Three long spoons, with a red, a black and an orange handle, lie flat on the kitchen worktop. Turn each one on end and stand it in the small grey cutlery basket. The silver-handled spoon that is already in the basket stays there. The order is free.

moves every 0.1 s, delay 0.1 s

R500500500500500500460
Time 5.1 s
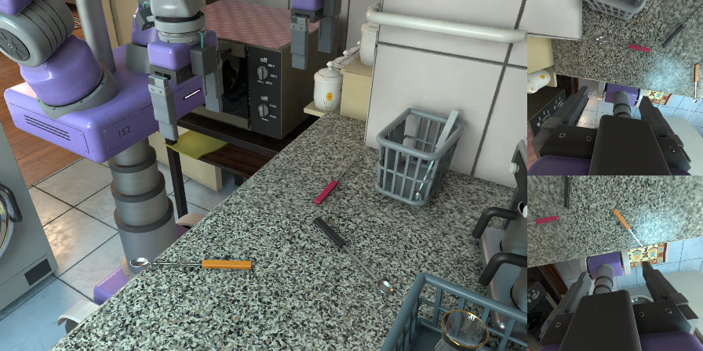C535 R474577404500600500445500416094e411481419 L525575463500600500445500416094e486484519

R502501497500499501460
R506503491500497502460
R510512485501492506500
R514523479502487511463
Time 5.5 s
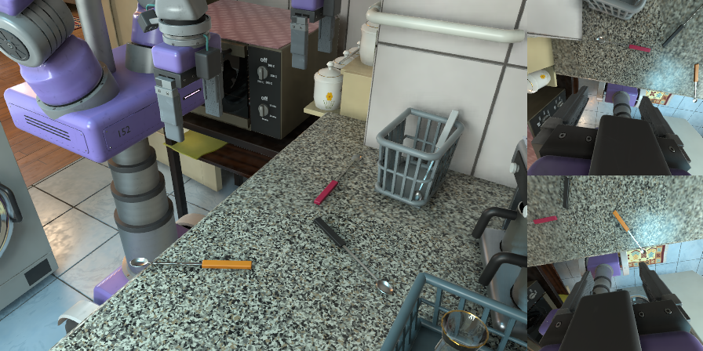C535 R476578401497600500449499414076e413482418 L525575463500600500445500416094e486484519

R516534477502483514500
R517542476503482514500
R515547478504483514500
R512551480505484513500
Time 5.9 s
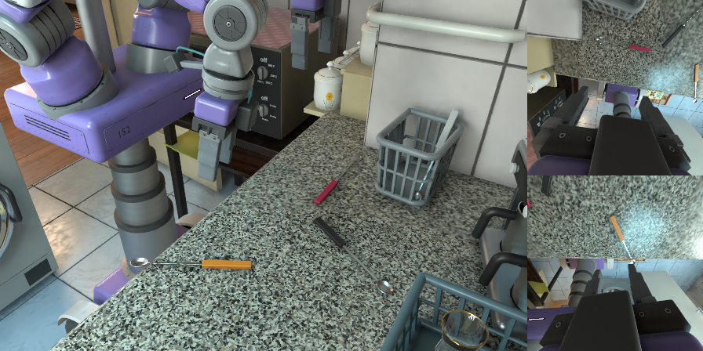C535 R483594392477597501472495404046e433494410 L525575463500600500445500416094e486484519

R510550484505485512500
R507547486505487511500
R505537490503491507500
R502525494501495503500
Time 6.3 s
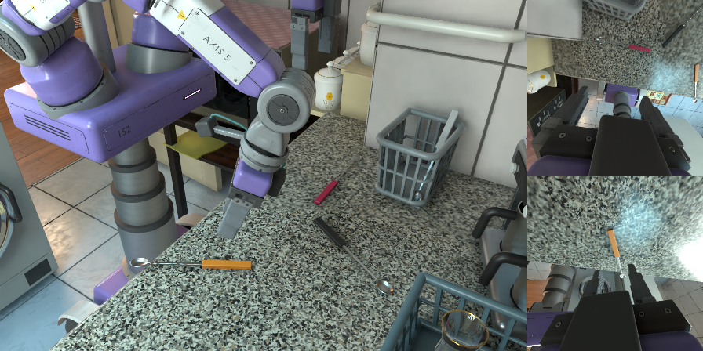C535 R487615385459591502493500400046e451517404 L525575463500600500445500416094e486484519

R500513498500498501500
hold
hold
hold
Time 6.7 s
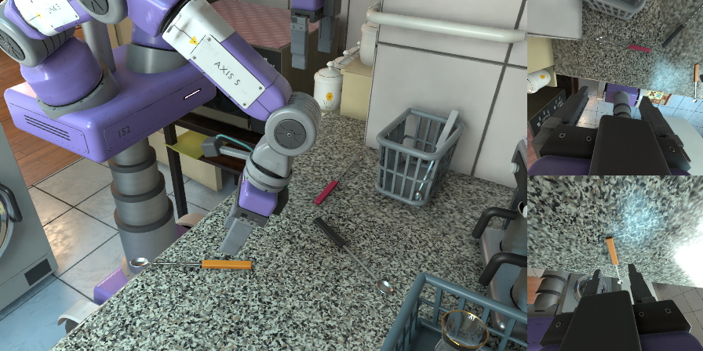C535 R487620384457590502496500400046e454523404 L525575463500600500445500416094e486484519

hold
R501508500
R501516500
R501524499
R501527500
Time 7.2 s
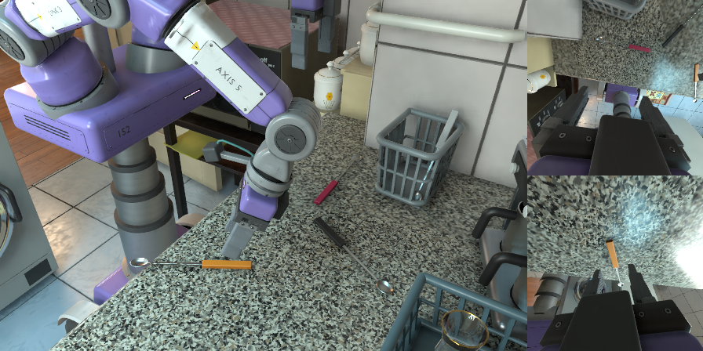C535 R487623384458591501496500400046e455525404 L525575463500600500445500416094e486484519

R501524501
R501517501
R500510500
R500506500
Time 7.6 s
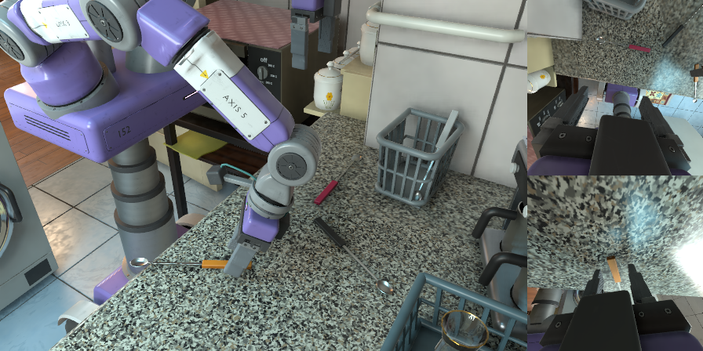C535 R487633384457590502496500400046e458533403 L525575463500600500445500416094e486484519

hold
R500501500
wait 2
R499500500500500500460
R499500500500500500460
R500500500500500500460
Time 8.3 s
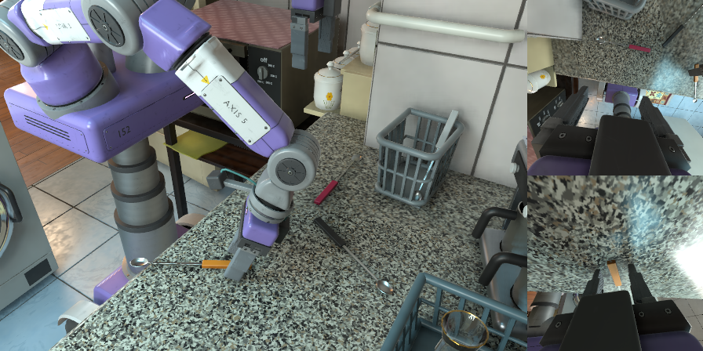C535 R487635384458591502496500400046e458534403 L525575463500600500445500416094e486484519

R500500499500500500460
hold
R500500500
hold
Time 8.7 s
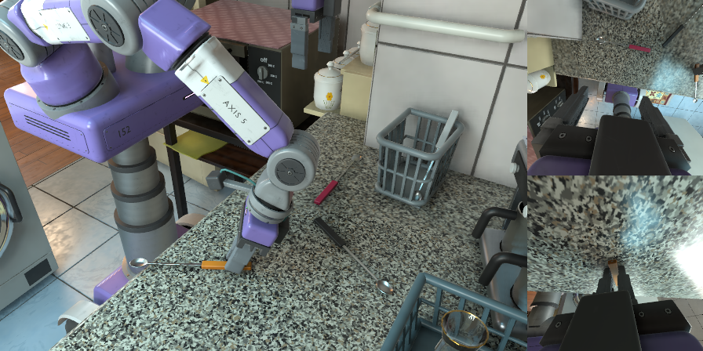C535 R487635384458591502496500400013e458534403 L525575463500600500445500416094e486484519

hold
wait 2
R500493500
R501483501
R506467503500500498500
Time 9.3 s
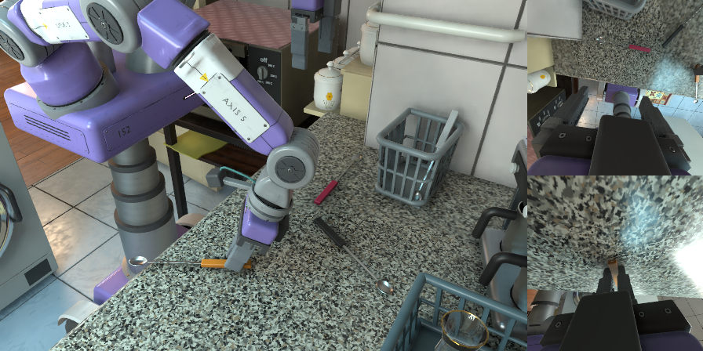C535 R487633384458591502496500400013e458533403 L525575463500600500445500416094e486484519

R511454505501501496500
R517449507501502491500
R522450509502502486500
R530451512502501483500
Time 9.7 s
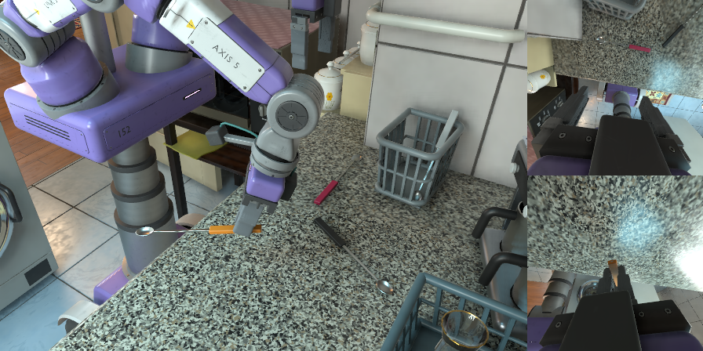C535 R493613386468595503494501400013e453520405 L525575463500600500445500416094e486484519

R536452513502501482500
R540455516502502481500
R542458517503502481500
R543460517503502482500
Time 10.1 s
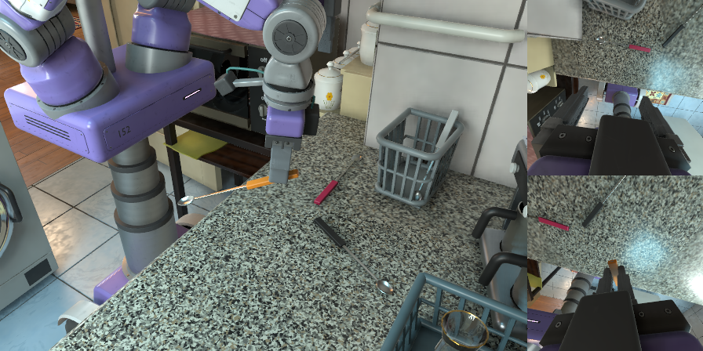C535 R509593393495600507493507400013e446507407 L525575463500600500445500416094e486484519

R543461517502502482500
R544462519502502482500
R545462521503502481500
R548464521503502481500
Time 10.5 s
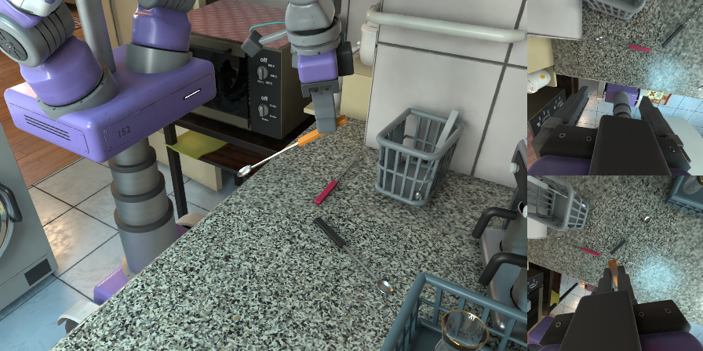C535 R528576402522597511493513401013e444502410 L525575463500600500445500416094e486484519

R550467521503502481500
R551471522503501481500
R551472523503501480500
R551474523503502479500
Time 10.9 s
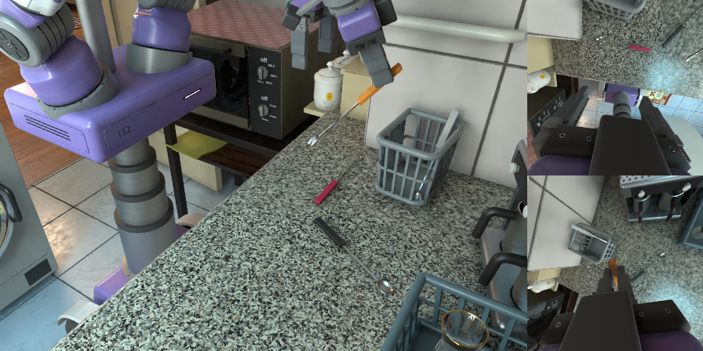C535 R550562411548586515495519402013e447502413 L525575463500600500445500416094e486484519

R552475521503502479500
R553481520503502481500
R550487519503501483500
R537493515502501489500
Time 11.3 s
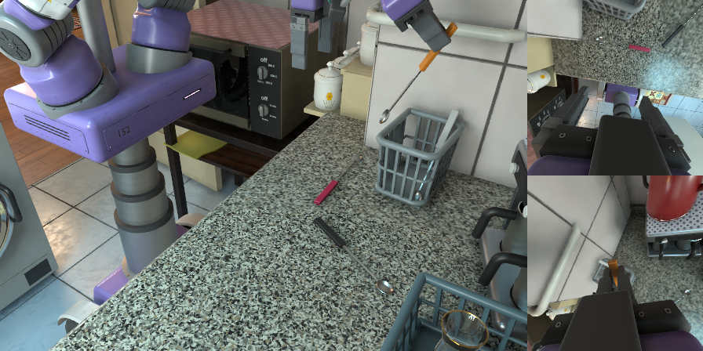C535 R572552421571568517499525403013e454507417 L525575463500600500445500416094e486484519

R523497509501501495500
R510500504
R503501501
hold
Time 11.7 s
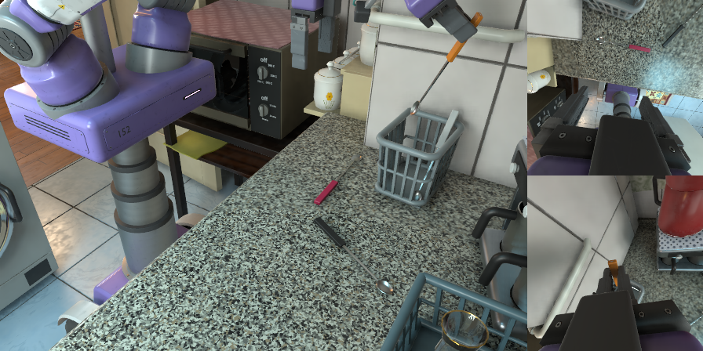C535 R581550425576562518500527404013e461514422 L525575463500600500445500416094e486484519

hold
R500509500
R500518499
R500530498
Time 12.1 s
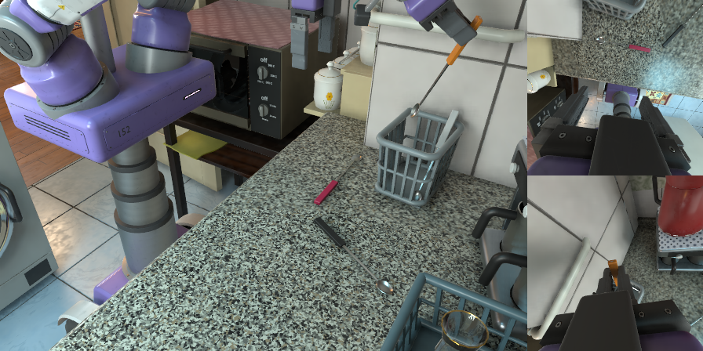C535 R581553425576563518500527404013e461515422 L525575463500600500445500416094e486484519

R501537499
R500541500
R499541501
R500542500
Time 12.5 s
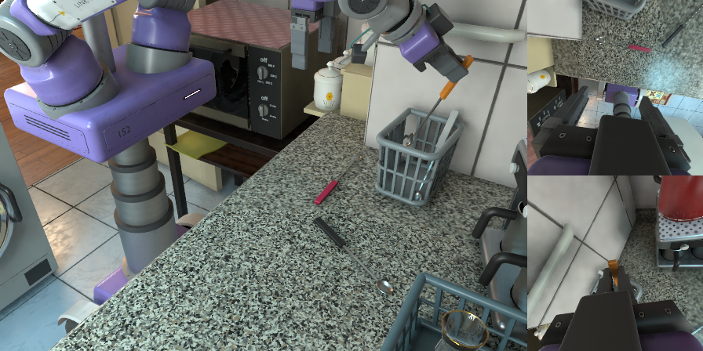C535 R581569424576562518500527404013e462519419 L525575463500600500445500416094e486484519

R502542498
R501538499
R500532500
R500525501
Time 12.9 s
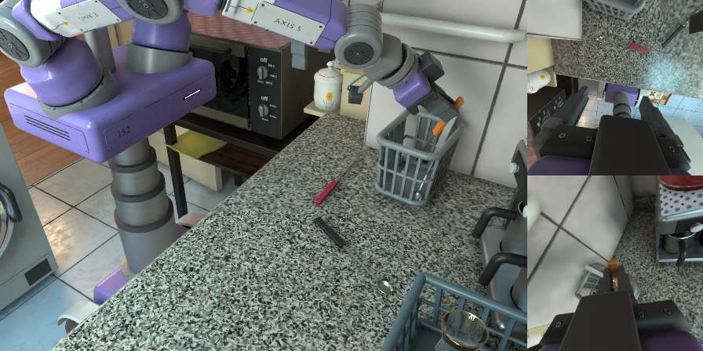C535 R581586424576563518500527404013e464527416 L525575463500600500445500416094e486484519

R500518501
R500511500
R500506500
hold
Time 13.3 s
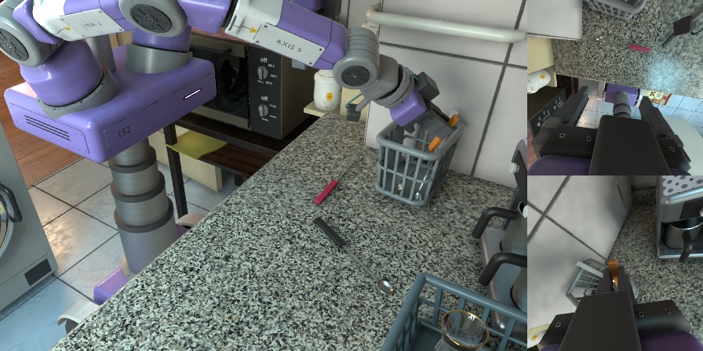C535 R581593424576562518500527404013e466531416 L525575463500600500445500416094e486484519

hold
R500500499
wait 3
R500500501500500500519
hold
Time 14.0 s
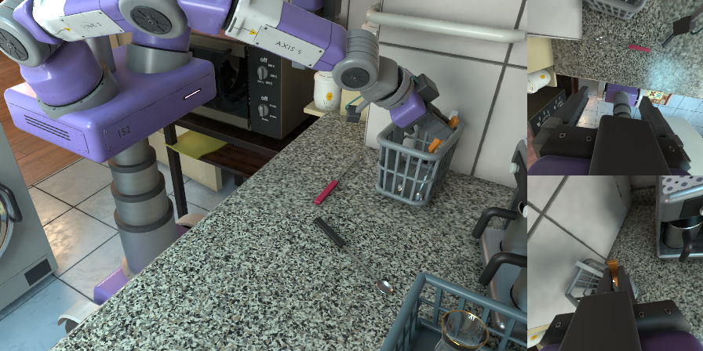C535 R581594424576562518500527404013e466532415 L525575463500600500445500416094e486484519

R500500500
hold
hold
hold
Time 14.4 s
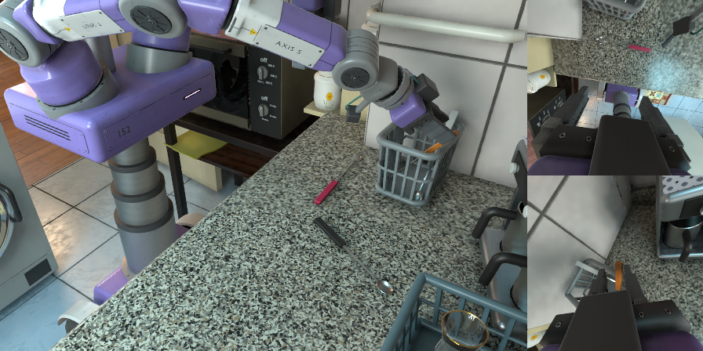C535 R581594424576562518500527404032e466532415 L525575463500600500445500416094e486484519

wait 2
R494495501500500500514 L498500504
R486489501498499500500 L496500509
R474485502493494504500 L492499518
R464487504488488509500 L487498525
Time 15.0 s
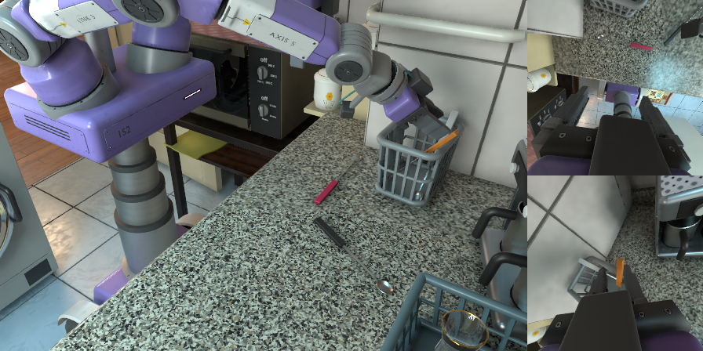C535 R577591424575563517502524403035e464527414 L524575466500600500445500416094e485483520

R461495506485483511500 L484498530
R462506507484480513500 L484499532
R462515507484479514500e492490497 L484500532
R461521507485478513500e494494497 L485500532
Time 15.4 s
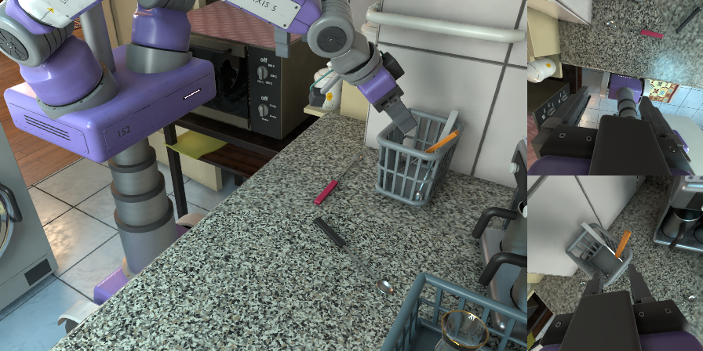C535 R560590427559579519525504403046e457515413 L517574479500600500445500416094e478479530

R462525507486477513500e497499497 L485499532
R464529508488476513500e502504499 L486499531
R468532509490475513500e505509499 L489500527
R469534509491475513500 L491502522
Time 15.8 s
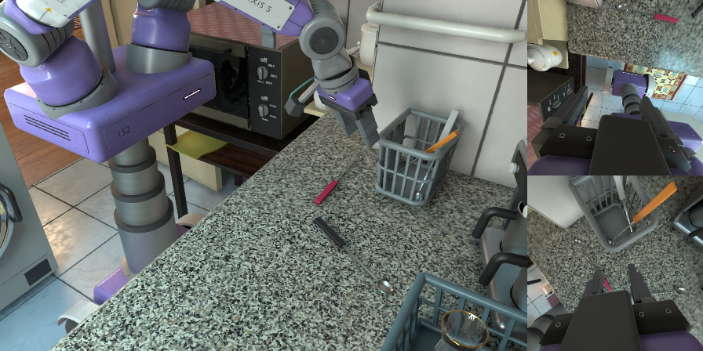C535 R544601430537591518557494418046e456514412 L510574492500600500446500416094e469477541

R473534506493476513500 L493501515
R476533504495478512500 L495500510
R484529503497485508500 L498499505
R491522501499493503500
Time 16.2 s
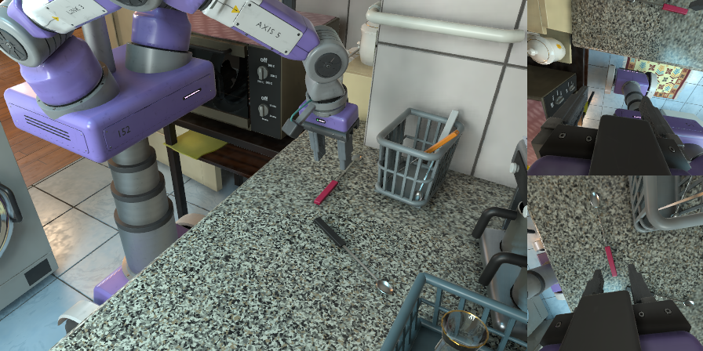C535 R533616432514597518582499443046e460521412 L507574498500600500445500416094e464477546

R495512500500498501500 L500500500
hold
hold
hold
hold
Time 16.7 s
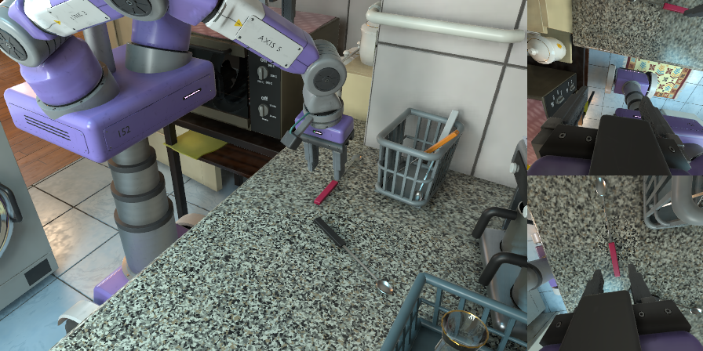C535 R531620432511598518584500446046e461525412 L507574499500600500445500416094e464477546

R501508500
R501517500
R500525501
R499528501
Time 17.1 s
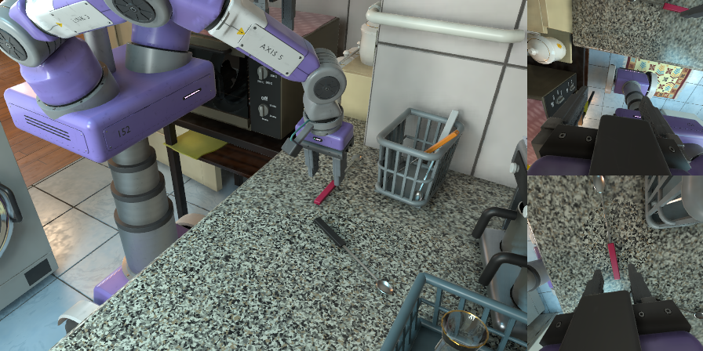C535 R532625432511598518584500446046e462527412 L507574498500600500445500416094e464477546

R499524501
R499517501
R500511501
R500507500
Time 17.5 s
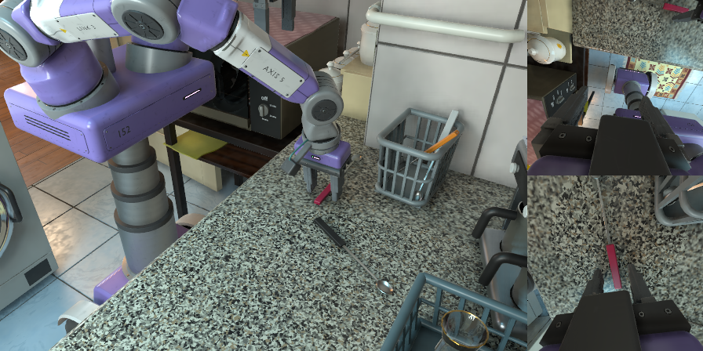C535 R531634433511598518584500446046e464533412 L507574498500600500445500416094e464477546

R500503499
hold
hold
R499501500500501500460
R499501500500501500460
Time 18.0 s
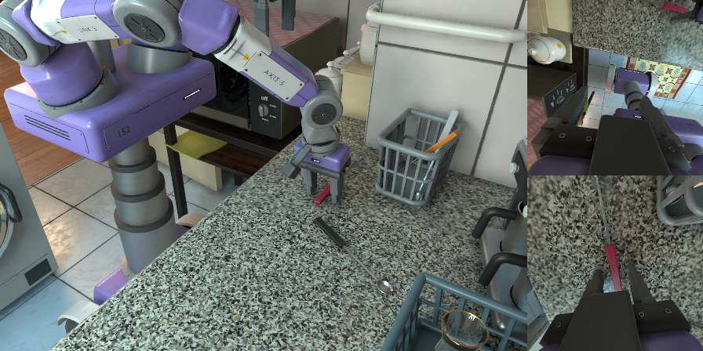C535 R531635433512598518584500446046e465534412 L507574499500600500445500416094e464477546

R499501500500500500460
hold
hold
R501501500500500500469
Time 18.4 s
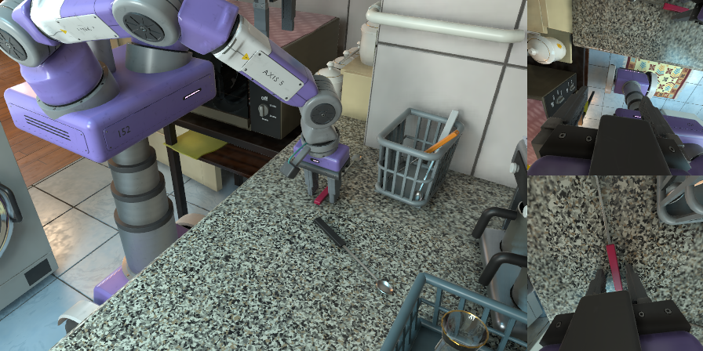C535 R531635433512598518584500445031e464534412 L507574499500600500445500416094e464477546

hold
R501501500
hold
hold
R500493500
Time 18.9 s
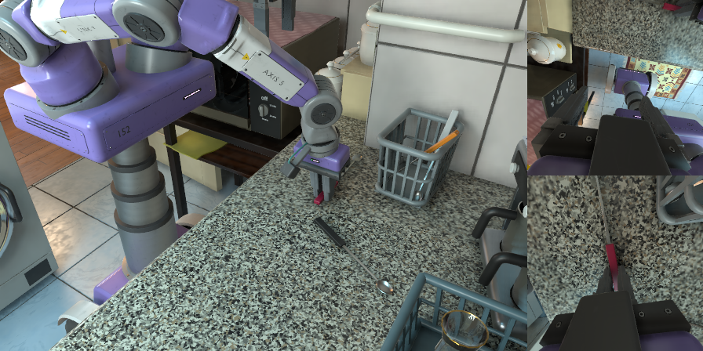C535 R531635433512598518583500445013e465534412 L507574498500600500445500416094e464477546

R501483501499499500500
R504465501498496498500
R506452501497492496500
R509447500495486492500
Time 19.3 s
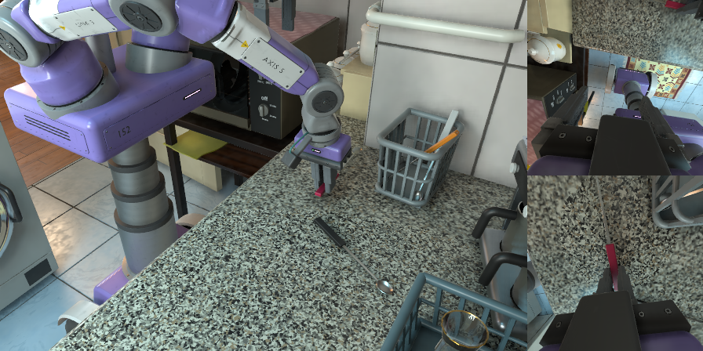C535 R532628433512598516585498447013e463528413 L508574498500600500445500416094e464477546

R512450499492481488500
R516452498490479486500
R519453497488478486500
R522455496487478486500
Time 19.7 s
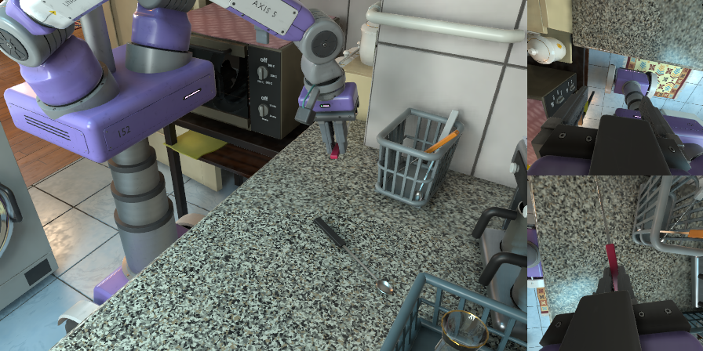C535 R537605433525596510594479472013e457515413 L507574498500600500445500416094e464477546

R524457496486479487500
R527457497485480487500
R528458497484480488500
R528461497482481488500
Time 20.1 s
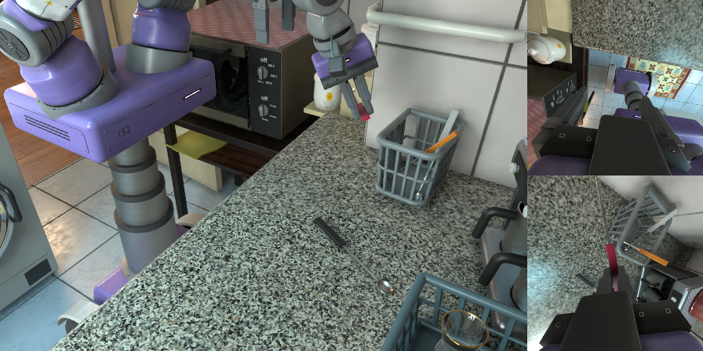C535 R547586431542591502590458509013e453508416 L507574498500600500445500416094e464477546

R529463498482481488500
R530466499481482489500
R531469499480482490500
R531471499479483490500
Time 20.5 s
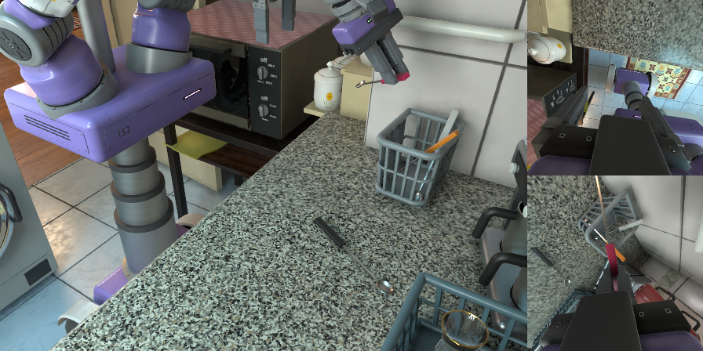C535 R560570431558581493574451546013e454505420 L507574498500600500445500416094e464477546

R529472499479484490500
R528474499478485491500
R527476497477485491500
R527480498477486492500
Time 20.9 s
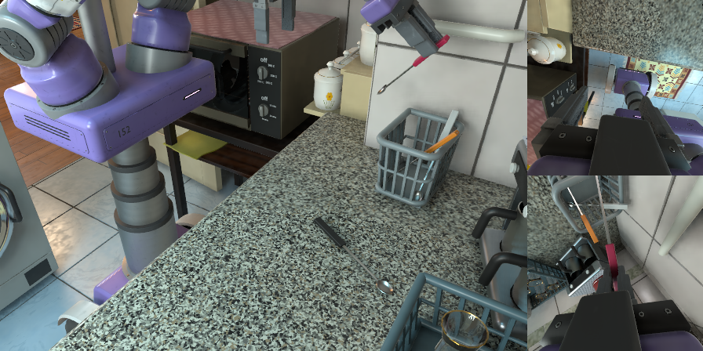C535 R573557430572568485552462577013e458507426 L507574498500600500445500416094e464477546

R526484499479489493500
R522490499485493495500
R517494499492496497500
R510498499496498498500
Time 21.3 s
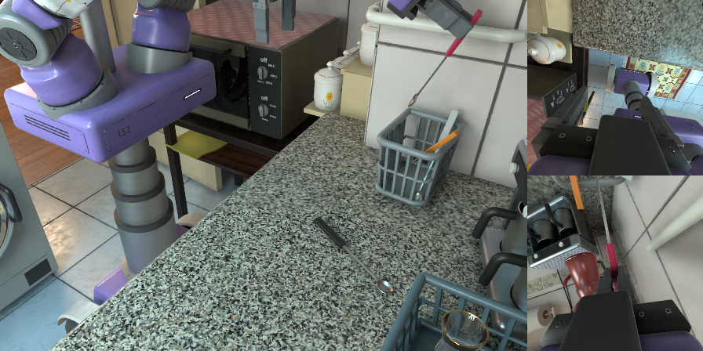C535 R584551430581555480535483592013e463511431 L507574498500600500445500416094e464477546

hold
hold
hold
R500507499
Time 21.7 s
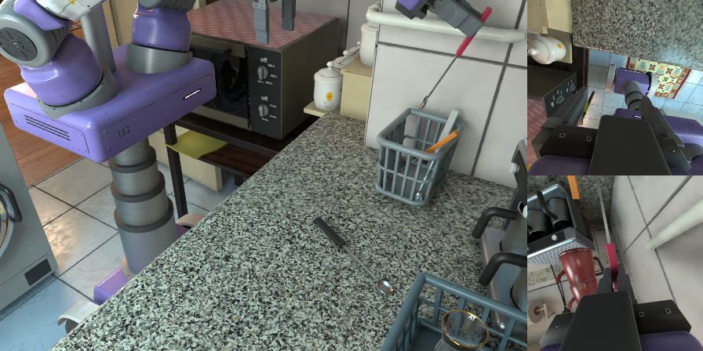C535 R586550430582553479533486593013e464512432 L507574498500600500445500416094e464477546

R500516499
R499529498e502506496
R498539498e504509496
R499545498
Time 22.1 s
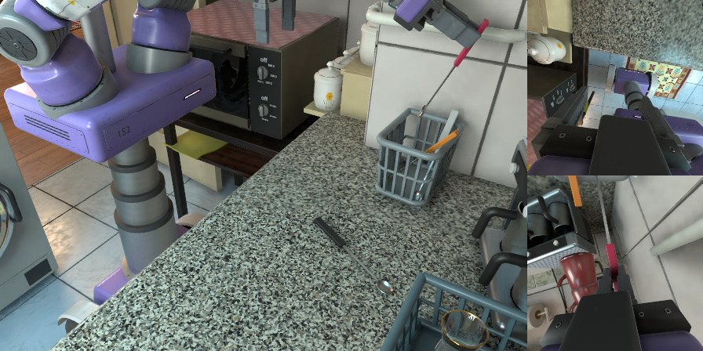C535 R586557429582553479533486593013e465514431 L507574498500600500445500416094e464477546

R500545500
R500544502
R500543501
R501539499
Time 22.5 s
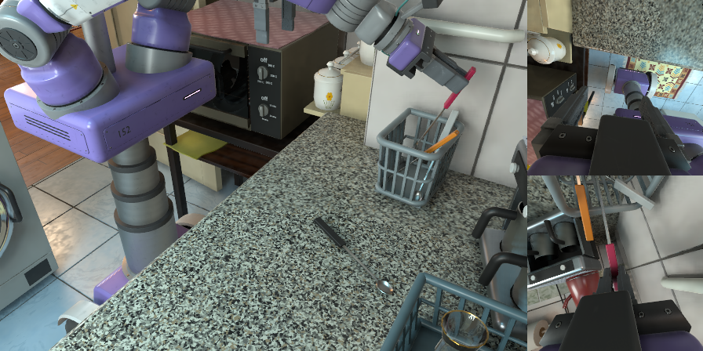C535 R586576429582553479533486593013e468519432 L507574498500600500445500416094e464477546

R501533498
R500524499
R499517500
R499510500
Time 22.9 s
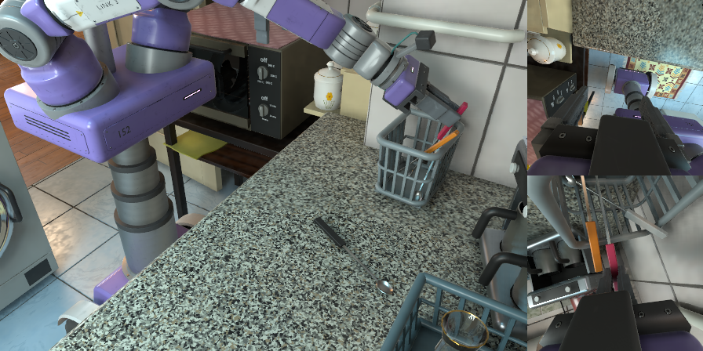C535 R586591429582553479533486593013e471527433 L508574498500600500445500416094e464477546

R500506501
hold
hold
R500500500
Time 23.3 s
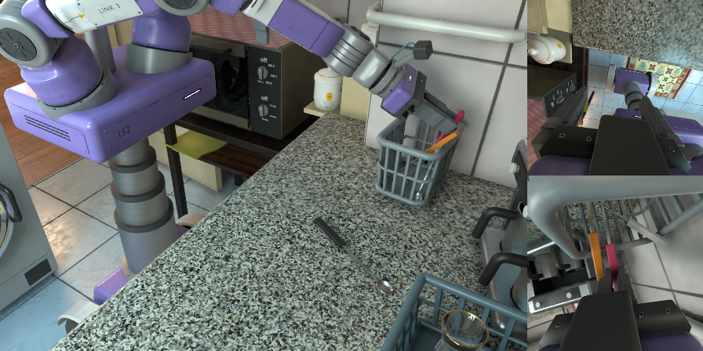C535 R586594429582553479533486593013e472529433 L507574498500600500445500416094e464477546

hold
hold
R500500500500500500519
hold
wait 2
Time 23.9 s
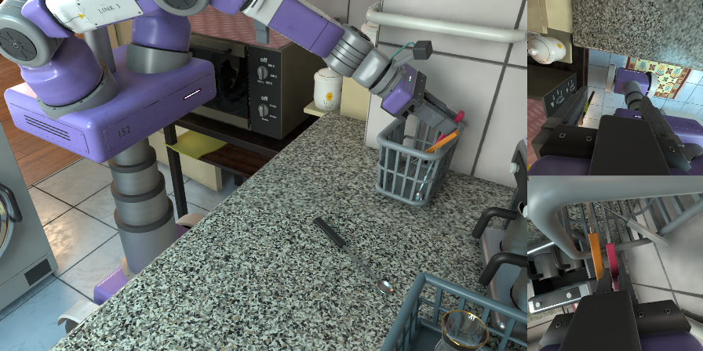C535 R586594429582553479533486593022e472529433 L507574498500600500445500416094e464477546

hold
hold
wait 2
R496494501500500500514
R488488501501501501500
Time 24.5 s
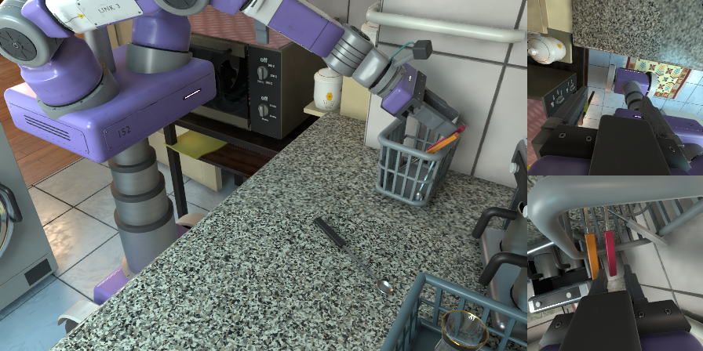C535 R586594429582553479533486593032e472529433 L507574498500600500445500416094e464477546

R471484498505505506500e484468491
R455486493508510511500e478460489
R445497485510514515500e476464487
R441512480510516517500e478475484
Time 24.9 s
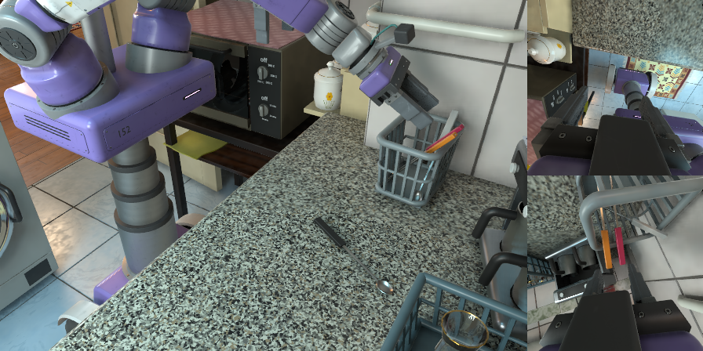C535 R572588427574563476544483588046e465516429 L507574498500600500445500416094e464477546

R443523476509517517500
R447529474508518516500
R450535473507519516500
R453539474505519515500
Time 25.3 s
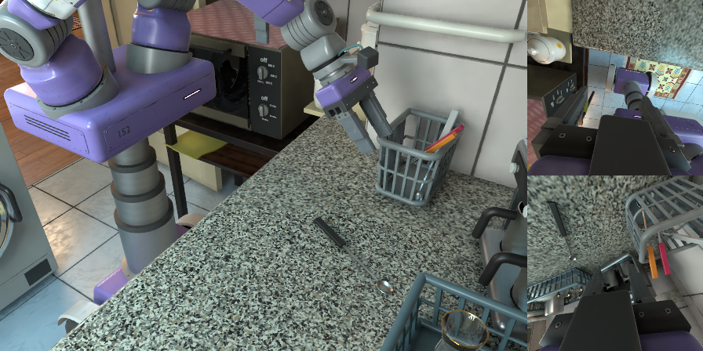C535 R548598416549581469569486571046e458509423 L507574498500600500445500416094e464477546

R459543478504518515500
R467541483502517513500
R478533489501511508500
R488522494500505504500
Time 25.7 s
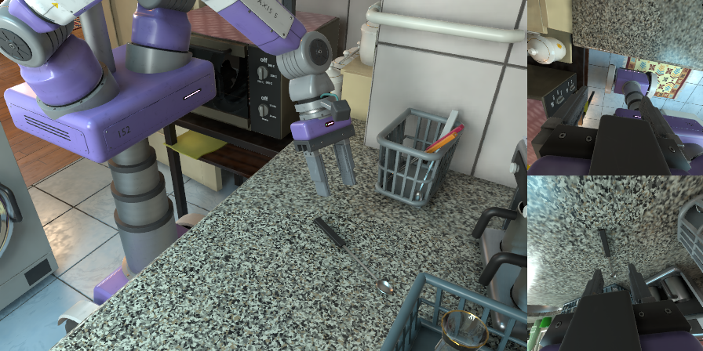C535 R532615407523590463586498551046e460514419 L507574498500600500445500416094e464477546

R495511497
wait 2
R500500500
R500501500
R500509501
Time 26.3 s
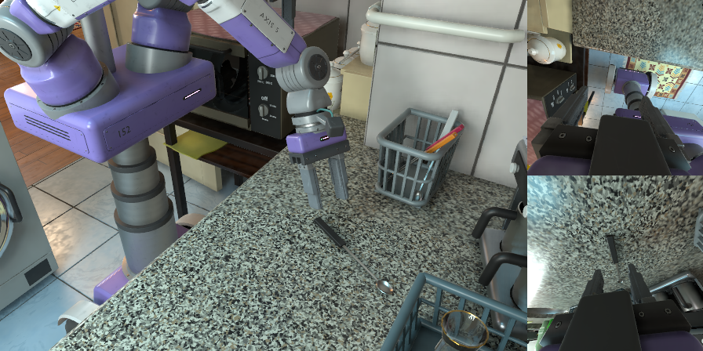C535 R530619406521591463587500549046e461517419 L507574498500600500445500416094e464477546

R500518501
R500525501
R501527500
R500523500
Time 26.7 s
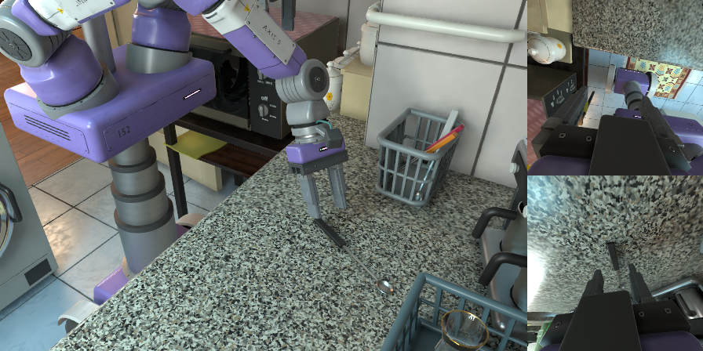C535 R530626406521591463587500549046e464521419 L507574498500600500445500416094e464477546

R499517501
R500511501
R500507501
R500503500
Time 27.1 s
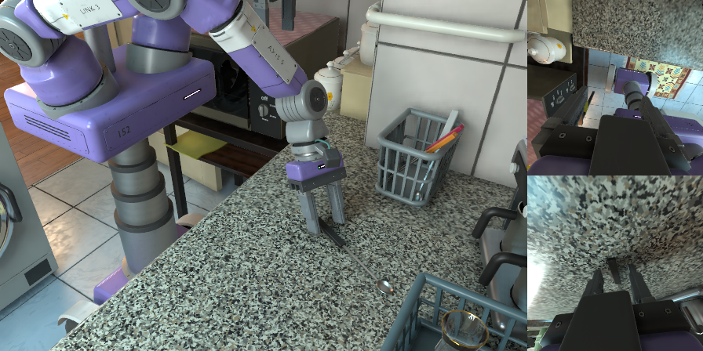C535 R530634406521591463587500549046e467527420 L507574498500600500445500416094e464477546

hold
hold
R500501500501501500460
R500501500501501500460
R500501500500500500460
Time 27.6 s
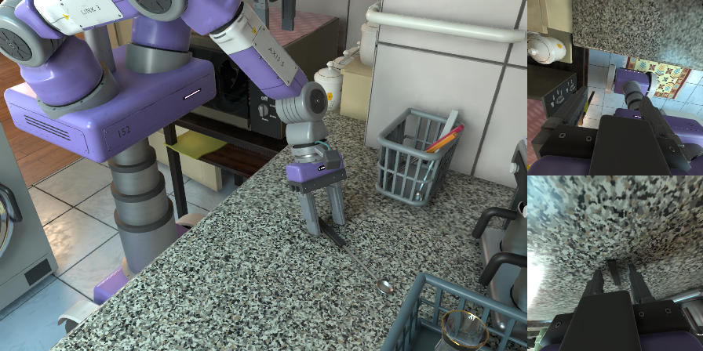C535 R530635406521591463588500548046e467527420 L507574498500600500445500416094e464477546

hold
R500501501500500500460
R501501500500500500473
hold
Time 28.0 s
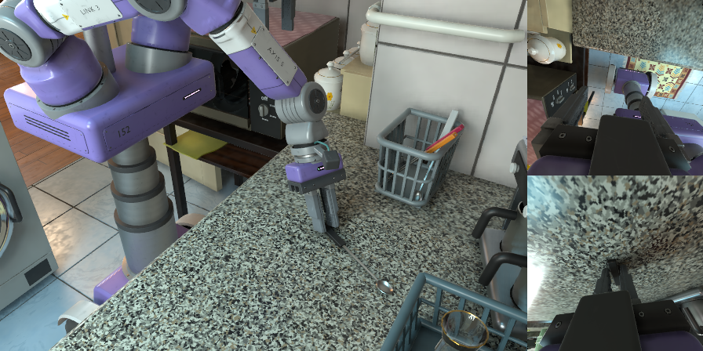C535 R529635406521591463588500548014e467527420 L507574499500600500445500416094e464477546

hold
hold
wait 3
R500493500
R501482501
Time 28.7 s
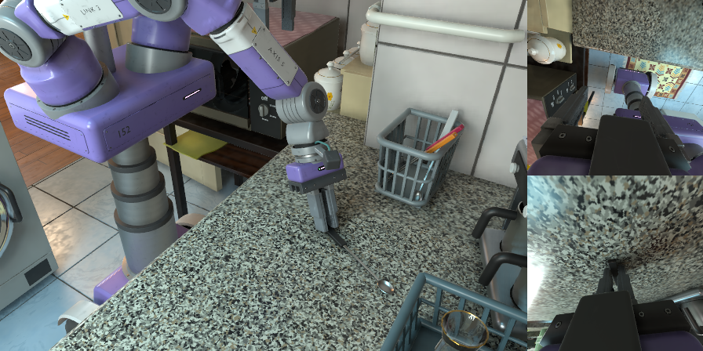C535 R530635406521591463588500548013e467527420 L507574498500600500445500416094e464477546

R502465503503501499500
R504452505506503497500
R510445510513506493500
R515442516519508491500e472477478
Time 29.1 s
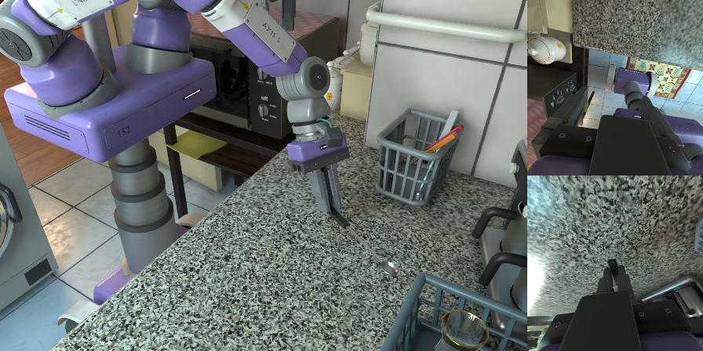C535 R531621408522592467588496547013e462518418 L507574498500600500445500416094e464477546

R518440521523508490500
R520441524526509490500
R522443527527509490500
R523446529527509491500
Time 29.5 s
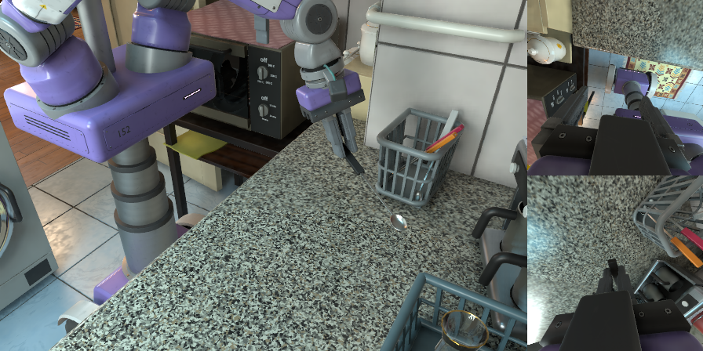C535 R538596417532594494591471529013e451510410 L507574498500600500445500416094e464477546

R526450529528508492500
R530454530528508493500
R529457531528508495500
R527460532529507495500
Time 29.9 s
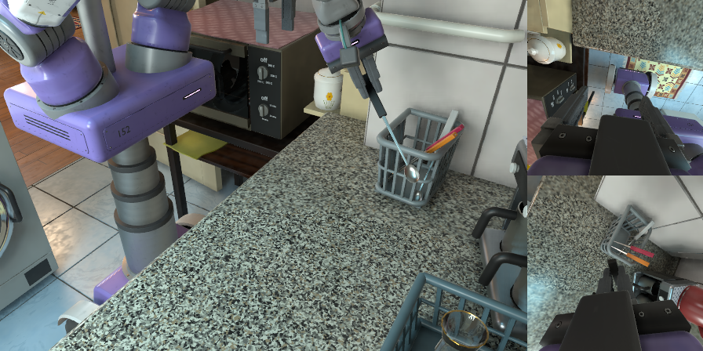C535 R549573429544586527589454502013e449512406 L507574498500600500445500416094e464477546

R527464531529506496500
R526469529529506497500
R525474528528505497500
R523479527526504498500
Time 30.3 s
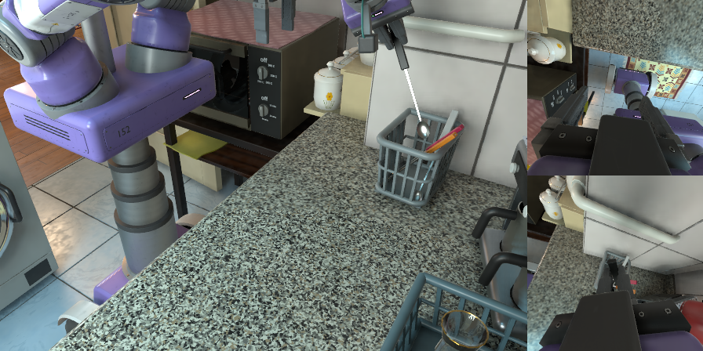C535 R560557443552566555585456473013e455520406 L507574498500600500445500416094e464477546

R519486523518503499500
R515493517510501499500
R508498509504500499500
R502500503
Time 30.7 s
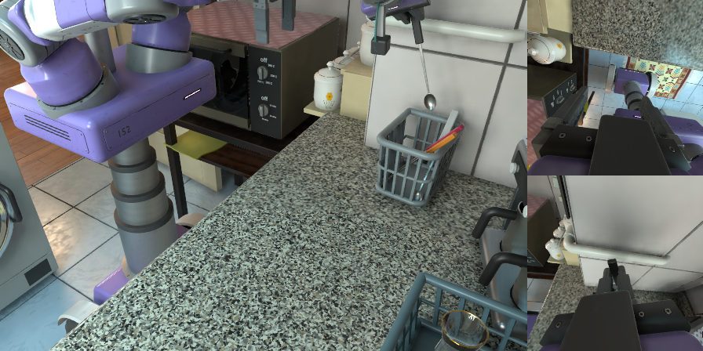C535 R568551453555547569583464458013e461528410 L507574498500600500445500416094e464477546

hold
hold
R501508500
R501517501
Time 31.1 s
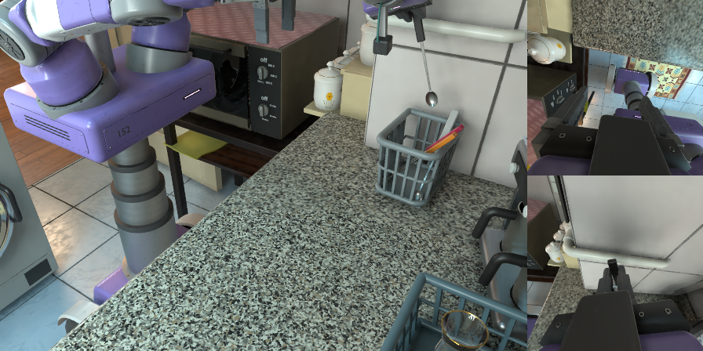C535 R569551454555546569583464458013e462529410 L507574498500600500445500416094e464477546

R500529500
R499538499
R499543498
R500544496
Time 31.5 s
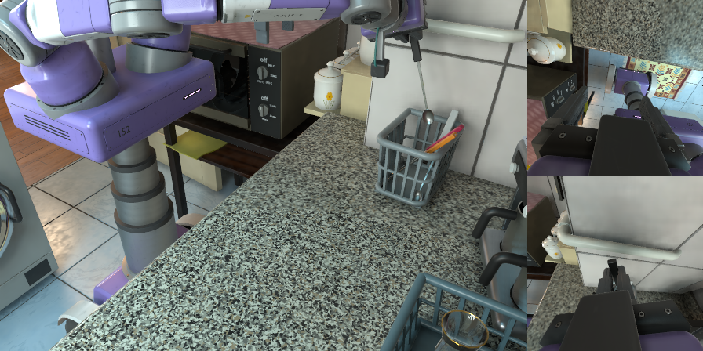C535 R569562454555547569583464458013e462534408 L507574498500600500445500416094e464477546

R501544498
R501543500
R500539500
R500533499
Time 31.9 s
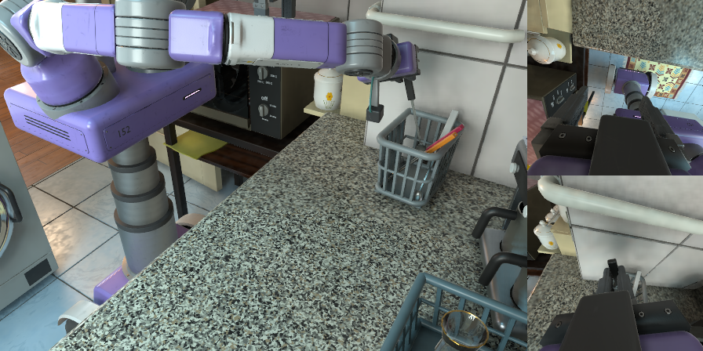C535 R569581453555546569583464458013e463544406 L507574498500600500445500416094e464477546

R500524500
R501517502
R501510502
R500505502
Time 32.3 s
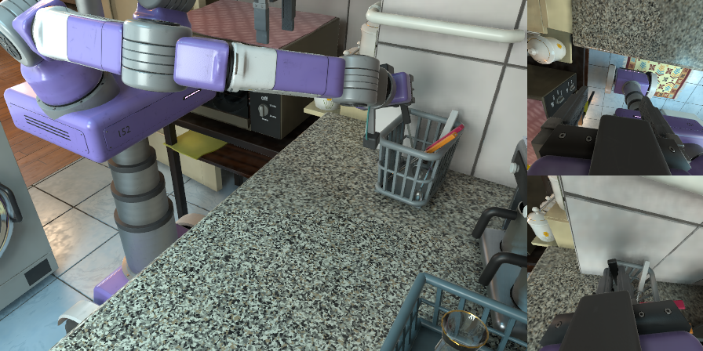C535 R569593453555546569583464458013e464551406 L507574498500600500445500416094e464477546

hold
R500501500
hold
hold
R500500500500500500519
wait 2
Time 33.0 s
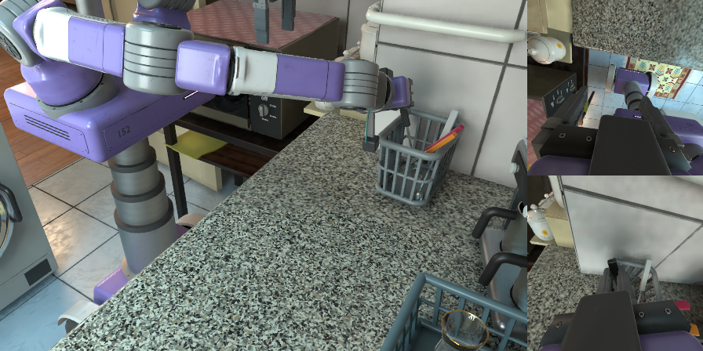C535 R569594454555547569583464458013e464552407 L507574498500600500445500416094e464477546

hold
hold
hold
hold
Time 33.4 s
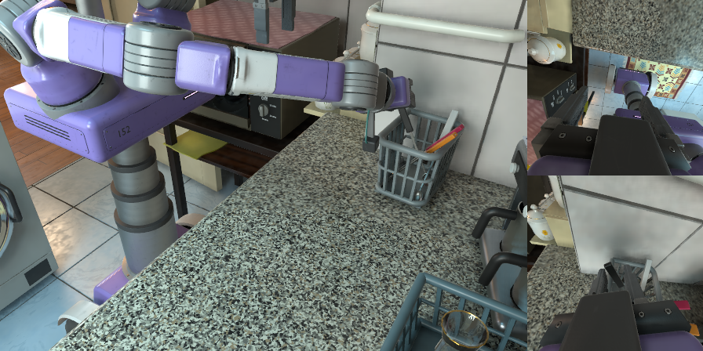C535 R569594454555547569583464458032e464552407 L507574498500600500445500416094e464477546

hold
R497495496
R493489491
R484477487
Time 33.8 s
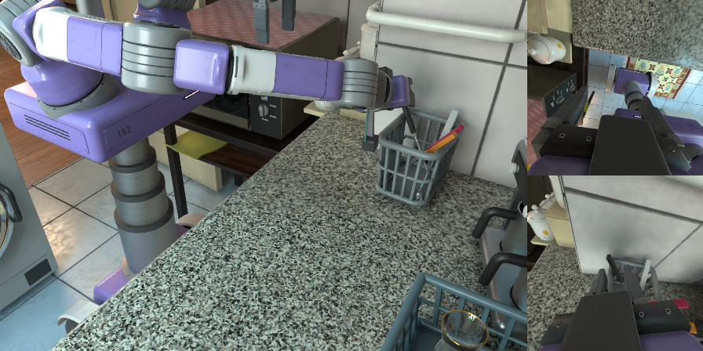C535 R568593452555547569583464458032e463552406 L508574499500600500445500416094e464477546

R475466488
R466459493
R461459501
R464465504
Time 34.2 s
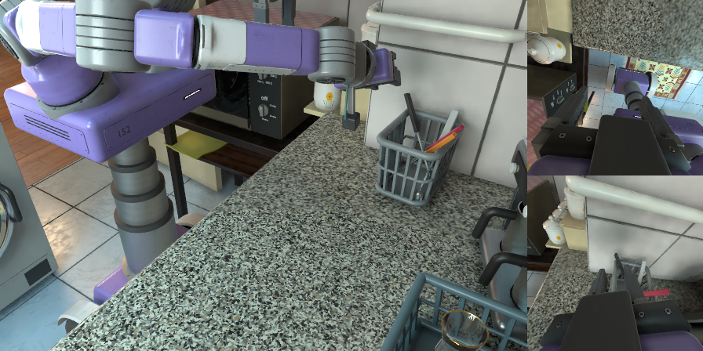C535 R557578448556546569583464457032e453540396 L507574498500600500445500416094e464477546

R470473504
R479482503
R487489503
hold
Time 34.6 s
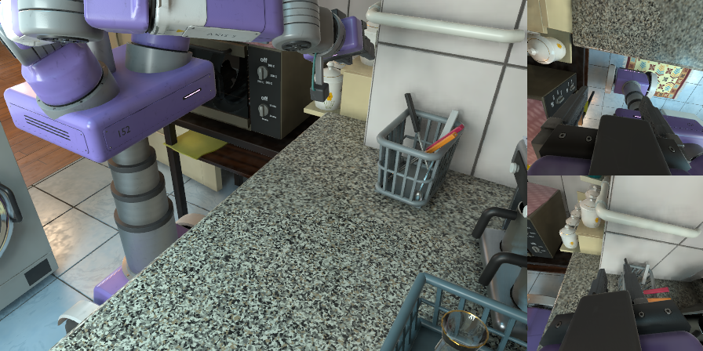C535 R545567450556547569583464458032e442528390 L507574498500600500445500416094e464477546

R499498501
hold
hold
hold
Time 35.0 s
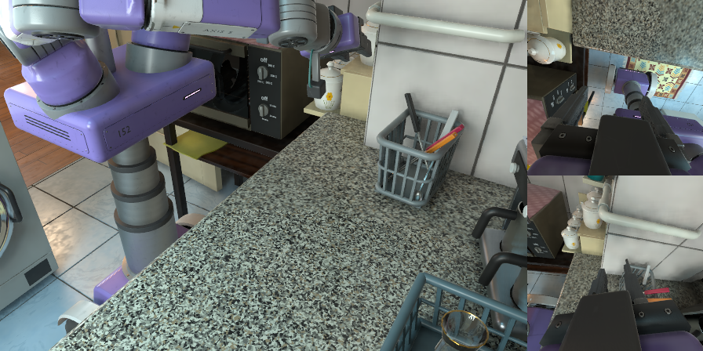C535 R544566450555547569583464458032e440526390 L507574498500600500445500416094e464477546

hold
hold
hold
hold
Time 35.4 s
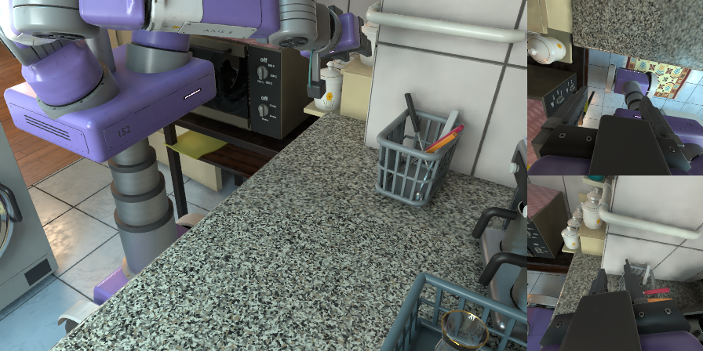C535 R544566450555547569583464458032e441526390 L507574498500600500445500416094e464477546

done
